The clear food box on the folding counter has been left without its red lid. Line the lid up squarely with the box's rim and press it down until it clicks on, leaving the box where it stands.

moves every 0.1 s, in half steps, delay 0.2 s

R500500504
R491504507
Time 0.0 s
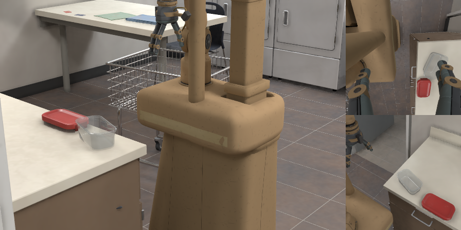C520 R496604674500600500434500425106t500437622i510562623m490562623e515556724

R477512513
R458520519502500502500
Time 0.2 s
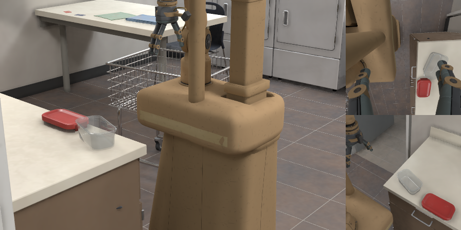C520 R496604674500600500434500425106t500437622i510562623m490562623e515556724

R443528525502500504500
R431536531503500506500
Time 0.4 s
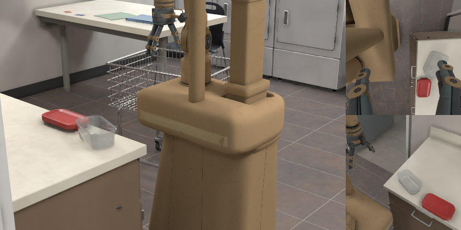C520 R492606675500600500434500425106t500437622i510562623m490562623e515556724

R422542534503500506500
R416544536505500505500
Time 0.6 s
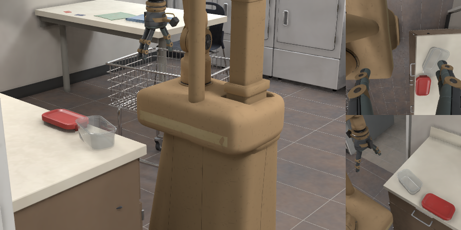C520 R485609678499600501434500425106t500437622i510562623m490562623e513556723

R416546536505500507500
R418546534505500507500
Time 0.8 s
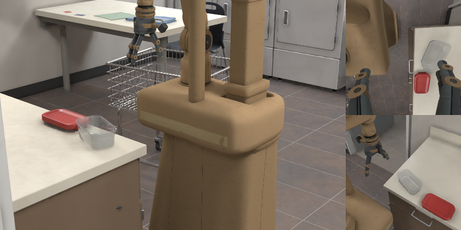C520 R476614681498600503434500425106t500437622i510562623m490562623e511556723

R418546534
R418548536503500508500
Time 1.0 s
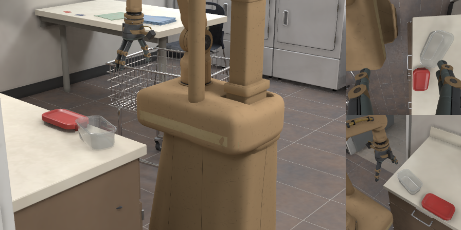C520 R469618684496600504434501425106t500436622i510562623m490562623e508557721

R418548536505498509500
R418548534505498507500
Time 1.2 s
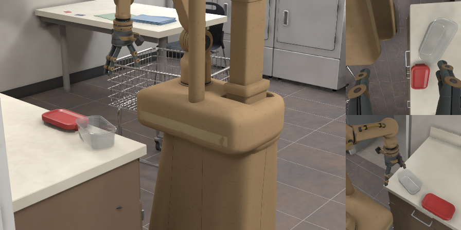C520 R457625688495600506434501425106t500436622i510562623m490562623e503559719

R418552534503500506500
R420554534503500508500
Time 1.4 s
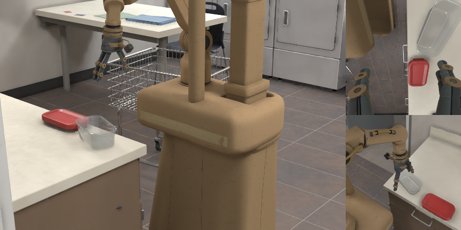C520 R448630692493599508434501425106t500436622i510562623m490562623e497561718

R421552532505500507500
R421554532505500507500
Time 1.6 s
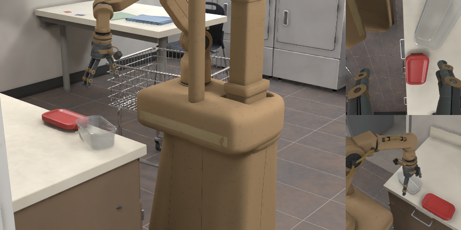C520 R439636695491599509434501425106t500436622i510562623m490562623e491564716

R421556532503500508500
R425556531503500508500
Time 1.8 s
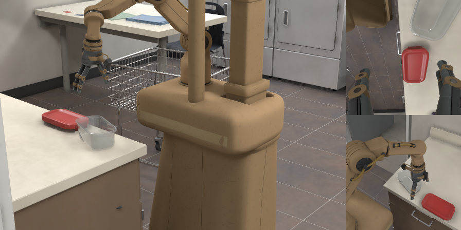C520 R431642699490599511434501425106t500436622i510562623m490562623e484569716

R429556531503498508500
R439550526503498506500
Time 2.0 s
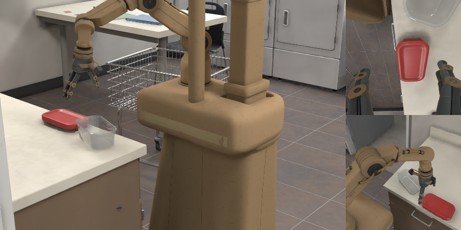C520 R424647701488599511434501425106t500436622i510562623m490562623e478575715

R452540520
R465530514500500504500
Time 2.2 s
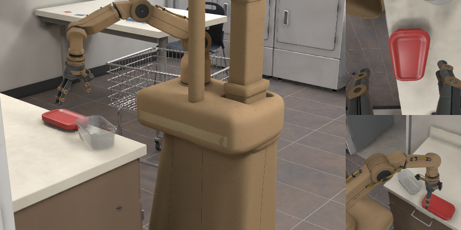C520 R416653704486598513434500425106t500436622i510562623m490562623e472583715

R477522511
R487512506
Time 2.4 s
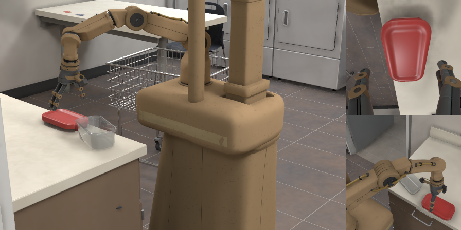C520 R411658706486598513434501425106t500436622i510562623m490562623e468590716

hold
hold
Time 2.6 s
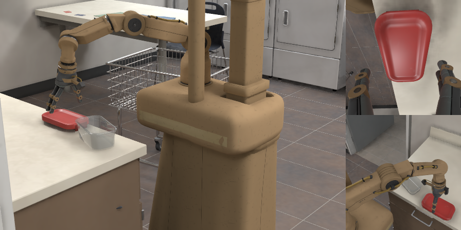C520 R408661708485598513434500425106t500436622i510562623m490562623e466594716

hold
hold
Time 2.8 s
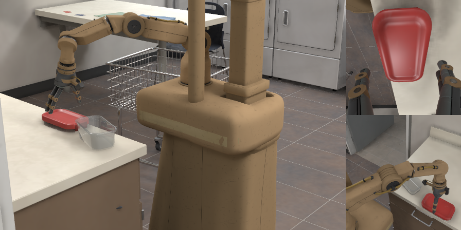C520 R407661707485598513434500425106t500436622i510562623m490562623e466595716

hold
R502500504
R503498506
hold
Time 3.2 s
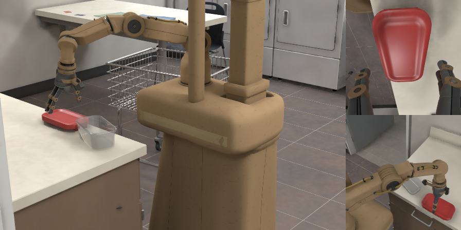C520 R407661707484598513434500425106t500436622i510562623m490562623e466595716

hold
R502504502
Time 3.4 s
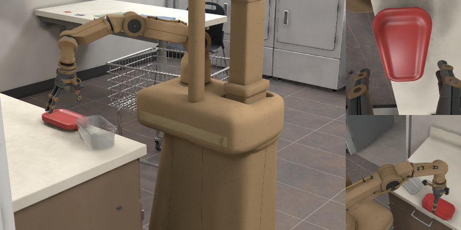C520 R407661708484598513434500425106t500436622i510562623m490562623e466595716

R504518500
R504534500
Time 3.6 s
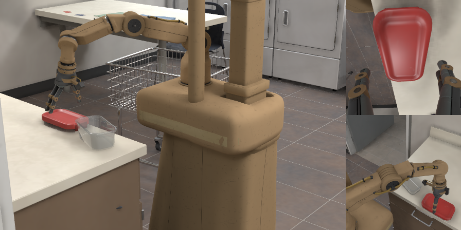C520 R407661708484598513434500425106t500436622i510562623m490562623e466594716

R502540500
R500538502502500500500
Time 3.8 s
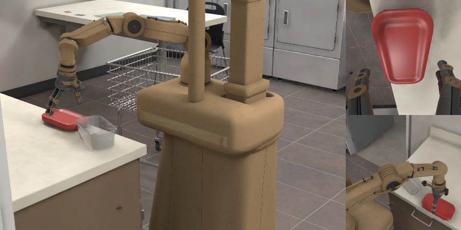C520 R407663707485598513434500425106t500436622i510562623m490562623e466595716

R500530502
R502522502
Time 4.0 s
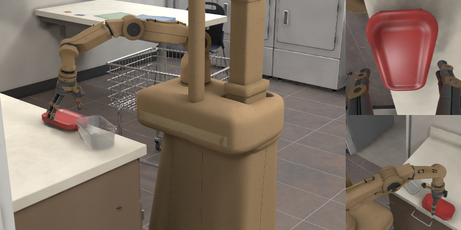C520 R407668707485598514434500425106t500436622i510562623m490562623e465597716

R502510502
hold
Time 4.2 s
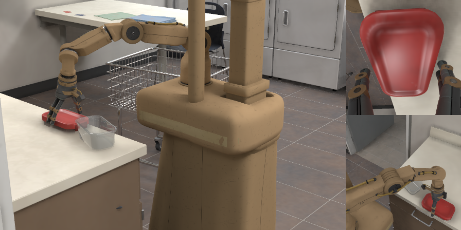C520 R407672707485598514434501425106t500436622i510562623m490562623e465600715

hold
R502500504t500503500i500497500m500497500
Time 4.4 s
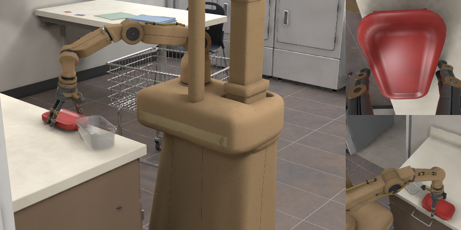C520 R407672707485598514434501425106t500436622i510562623m490562623e465601715

Rt500505500i500495500m500495500
hold
Rt500504500i500496500m500496500
Rt500504500i500496500m500496500
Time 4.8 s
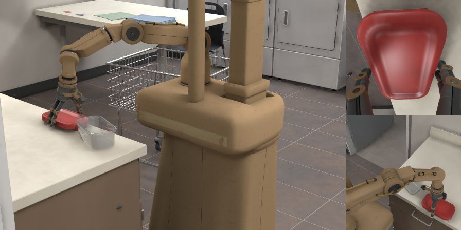C520 R407672707485598514434501425106t500439623i510559624m490560624e465601715

Ri500496500m500496500
Rt500503500i500496500m500496500
Rt500498500i500496500m500496500
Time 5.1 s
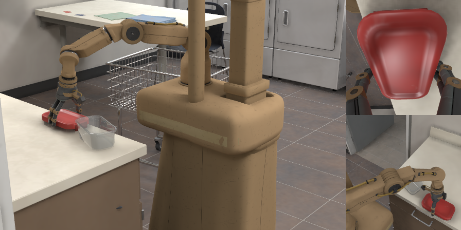C520 R407672707485598514434501425098t500443623i510556624m490556624e465601715

Rt500505502i500496501m500496501
Rt500520503i500488502m500488502
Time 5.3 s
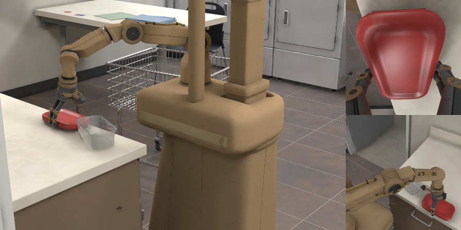C520 R407673707485598514434501425096t500444622i510554623m490554623e465601715

Rt500534501i500479502m500479502
Rt500535500i500475502m500475502
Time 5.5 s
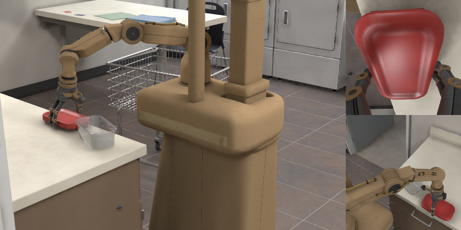C520 R407673707485598514434501425096t500442622i510553623m490552623e465601715

R500496502t500534499i500473501m500473501
R502482502i500472501m500472501
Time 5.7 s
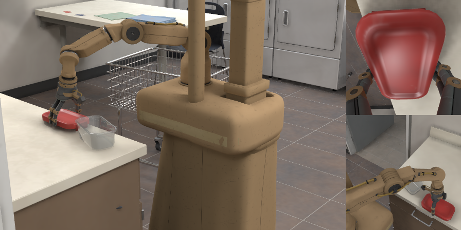C520 R407672707485598514434501425092t500446623i510553624m490553624e465601715

R502462502498502500500
R506440497498506498500
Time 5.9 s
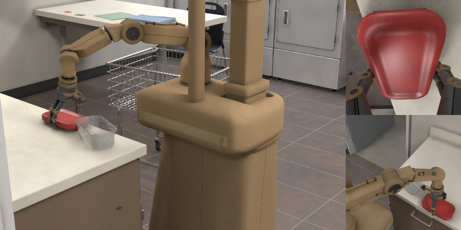C520 R407672707485598514434501425091t500447623i510553624m490553624e465601715

R511426491498510498500
R525422473496514498500
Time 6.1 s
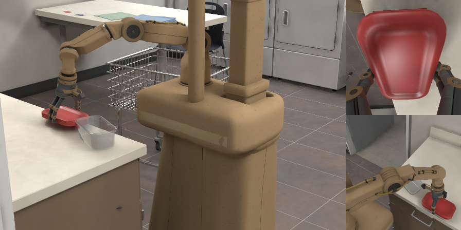C520 R407670707485598514434500425091t500447623i510553624m490553624e465598715

R539428455496516497500
R553454437495518495500
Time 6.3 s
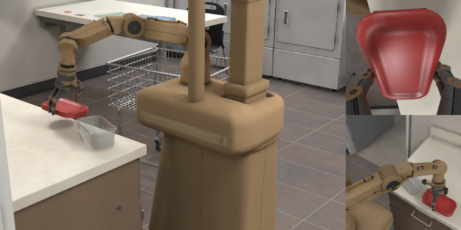C520 R408660706486598514431500428091t500447623i510553624m490553624e466595715

R563480426495518495500
R567496421496516497500
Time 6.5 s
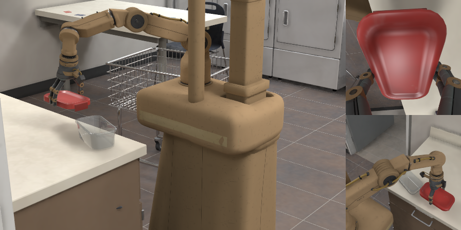C520 R412652701487598513427499432091t500447623i510553624m490553624e469590713

R565504420496516497500
R561510422495516495500
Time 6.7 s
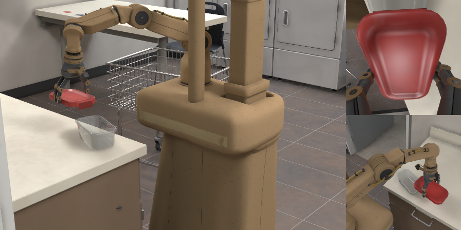C520 R419649692490599512422500437091t500447623i510553624m490553624e472586710

R558514428495516495500
R549514442496512497500
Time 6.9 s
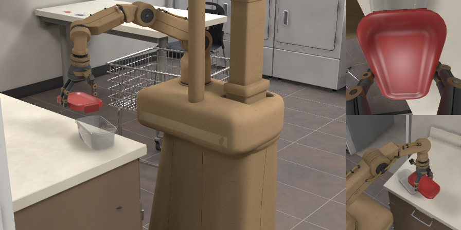C520 R426650683491599512418499442091t500447623i510553624m490553624e476585705

R539514455496510497500
R527512471
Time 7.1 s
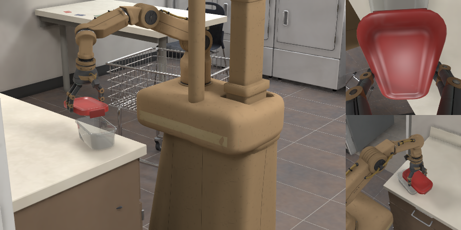C520 R431650677493599511416500446091t500447623i510553624m490553624e478586701

R516508484
R509504493
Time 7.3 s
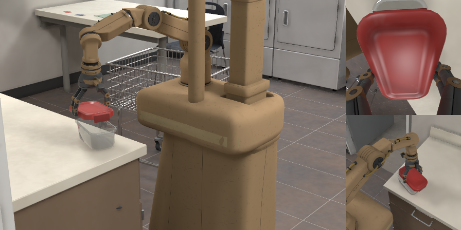C520 R436652670494599510414500450091t500447623i510553624m490553624e480587699

hold
hold
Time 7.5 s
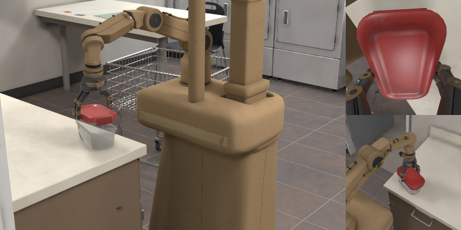C520 R438653667495599510413501451091t500447623i510553624m490553624e480587697

hold
hold
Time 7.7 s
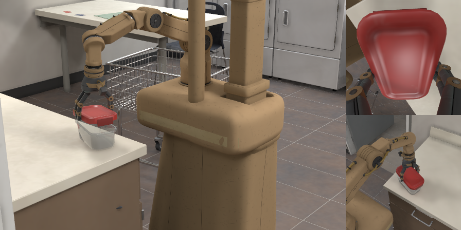C520 R439654666495599509413501451091t500447623i510553624m490553624e480587697

hold
R501500506
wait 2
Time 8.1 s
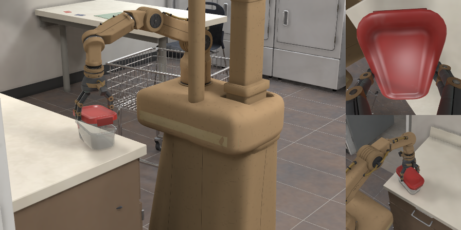C520 R439654666495599509413501451091t500447623i510553624m490553624e480587697

R500500504
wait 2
R500510504
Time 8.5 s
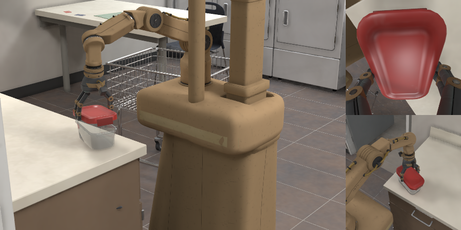C520 R439654666495599509413501451091t500447623i510553624m490553624e480587697

R500520504
R500520502
R502514502
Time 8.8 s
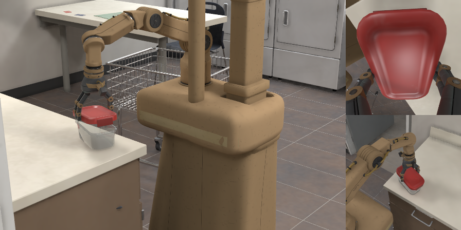C520 R439654666495599509413501451091t500447623i510553624m490553624e480588697

R502508502
R502504500
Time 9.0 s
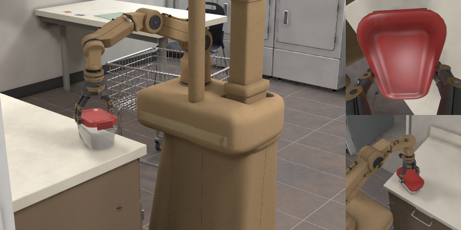C520 R439657666496599509413501451091t500447623i510553624m490553624e480589697

R504508500504500503500
R504512500509500505500
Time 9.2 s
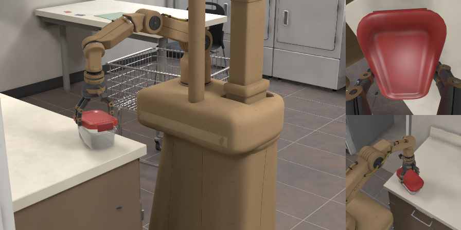C520 R439658666496599509413501451091t500447623i510553624m490553624e480589697

R504512500511500507500
R502510500511500507500
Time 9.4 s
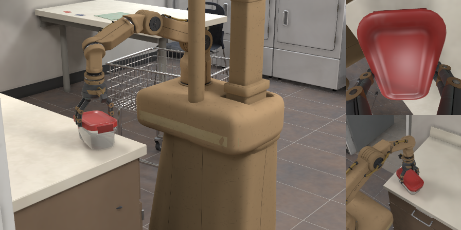C520 R439659666494599511413501451091t500447623i510553624m490553624e480590696

hold
hold
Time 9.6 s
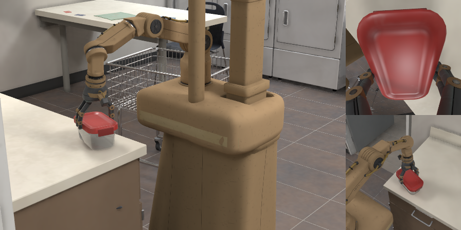C520 R439661665492598515413501451091t500447623i510553624m490553624e481592694

hold
R500506504
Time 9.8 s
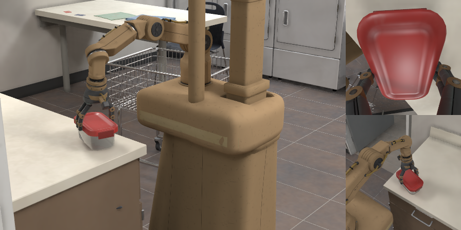C520 R440661665491598518413501451091t500447623i510553624m490553624e481593693

R500512504t500532499i500471501m500471501
R502514504
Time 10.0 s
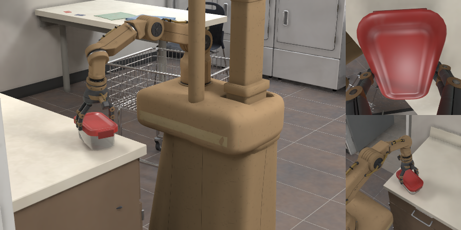C520 R439661665491598518413501451091t500447623i510553624m490553624e481593693

R502516504
R500516504
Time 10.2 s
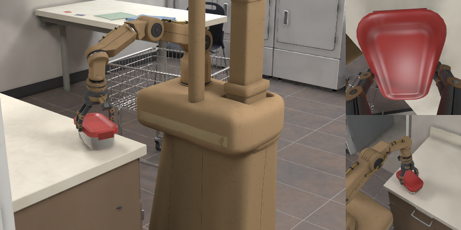C520 R439662665491598518413500451091t500447623i510553623m490553624e481594693

R500514504
R500508504t500533499i500473501m500473501
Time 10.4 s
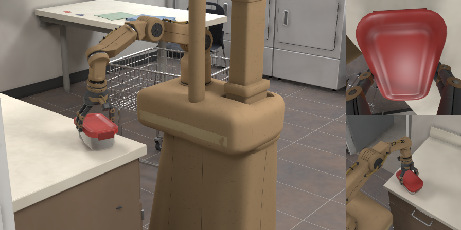C520 R440663665490598518413500451091t500447623i510553623m490553623e481594693

R500500504
R500494504
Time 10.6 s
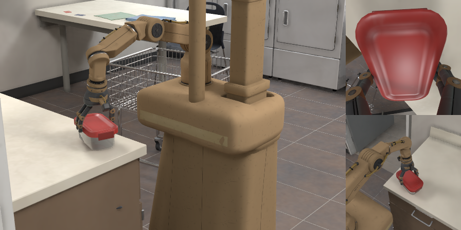C520 R440663665490598518413500451091t500447623i510553623m490553623e481594693

R500490504
R502490504
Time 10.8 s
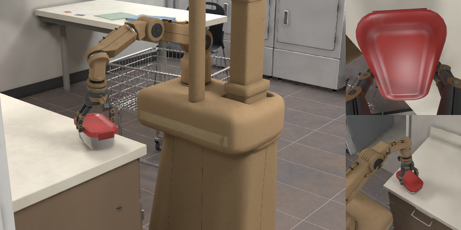C520 R439662665490598518413500451091t500447623i510553623m490553623e481594693

hold
hold
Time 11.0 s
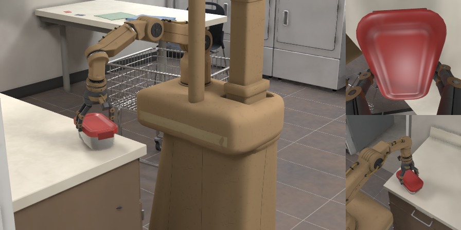C520 R439662665491598518413501451091t500447623i510553623m490553624e481594693

hold
R500504504
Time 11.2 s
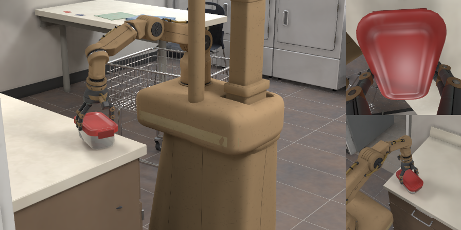C520 R440661665491598518413500451091t500447623i510553623m490553624e481593693

R500508504
hold
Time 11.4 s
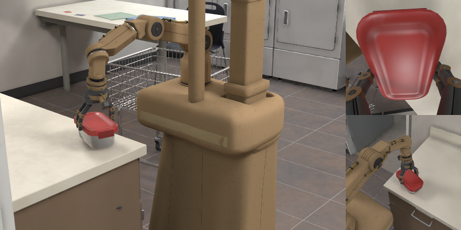C520 R440661665491598518413501451091t500447623i510553623m490553624e481593693

hold
hold
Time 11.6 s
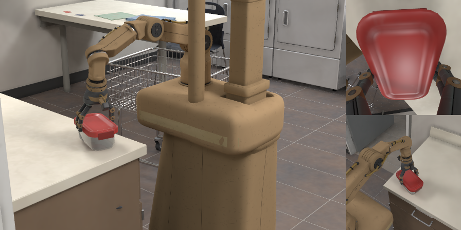C520 R439662665491598518413501451091t500447623i510553623m490553624e481594693

Rt500517502i500486502m500486502
Rt500500501i500500501m500500501
Rt500499500i500501500m500501500
Rt500499500i500501500m500501500
Rt500499500i500502500m500502500
Rt500498500i500502500m500502500
Rt500492500i500507500m500507500
Rt500492500
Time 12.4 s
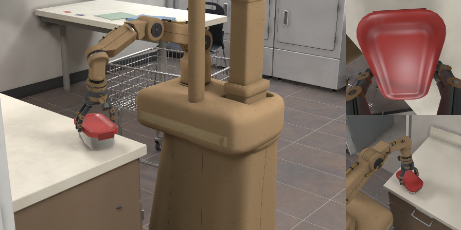C520 R439662665491598518413501451098t500444622i510556623m490556623e481594693

hold
Rt500499500
R503490506
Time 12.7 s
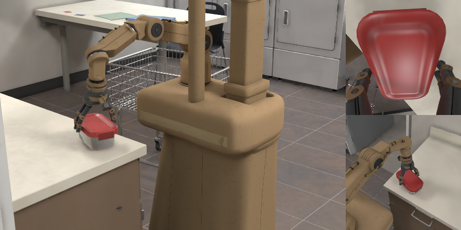C520 R439662665491598518413501451106t500439623i510560623m490560623e481594693

R503474506
R500452504
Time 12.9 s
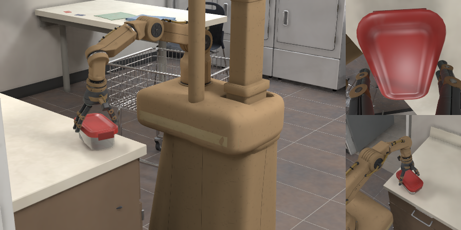C520 R439662665491598518413501451106t500436622i510563623m490562623e481594693

R503432506
R507420509
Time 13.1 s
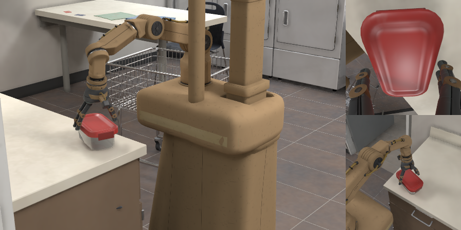C520 R440660665491598518413500451106t500436622i510562623m490562623e481592693

R514416514
R516426518
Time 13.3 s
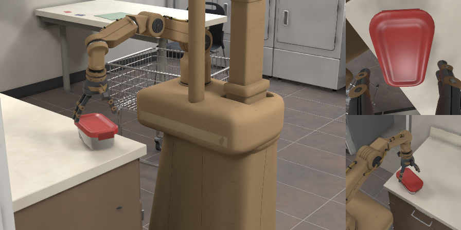C520 R440652665491598517413500451106t500436622i510562623m490562623e482590694

R516446518
R514470514
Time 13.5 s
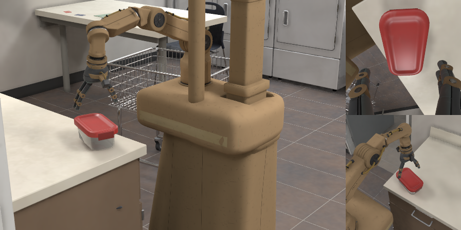C520 R441643666490598517413500451106t500436622i510562623m490562623e483585696

R507488509
R503498506
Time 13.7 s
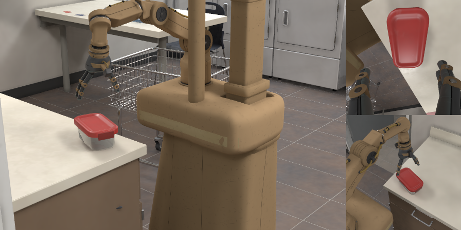C520 R442637667490598517413500451106t500436622i510562623m490562623e485581697

hold
hold
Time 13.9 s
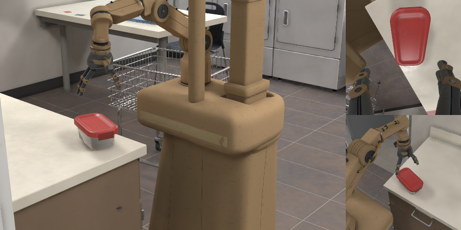C520 R443635668490598517413500451106t500436622i510562623m490562623e486580698

hold
hold
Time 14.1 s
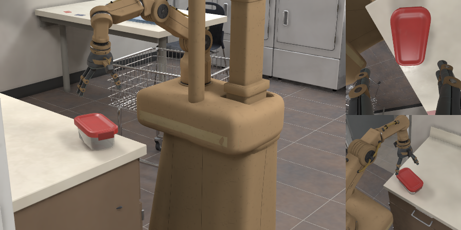C520 R443635668491598518413500451106t500436622i510562623m490562623e486580698

hold
hold
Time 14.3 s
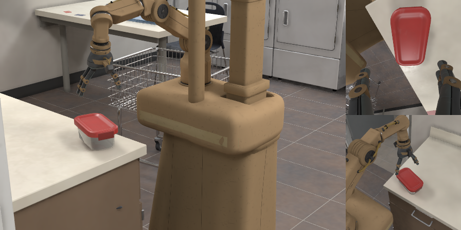C520 R443635668491598518413501451106t500436622i510562623m490562623e486580698

hold
hold
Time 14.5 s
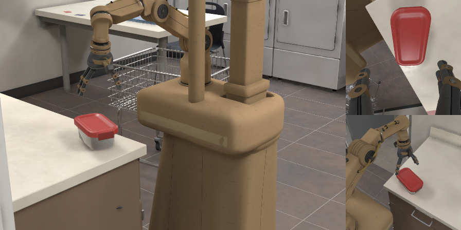C520 R443635668491598518413501451106t500436622i510562623m490562623e486580698

hold
hold
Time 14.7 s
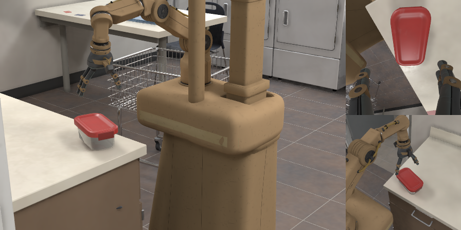C520 R443635668491598518413501451106t500436622i510562623m490562623e486580698

done
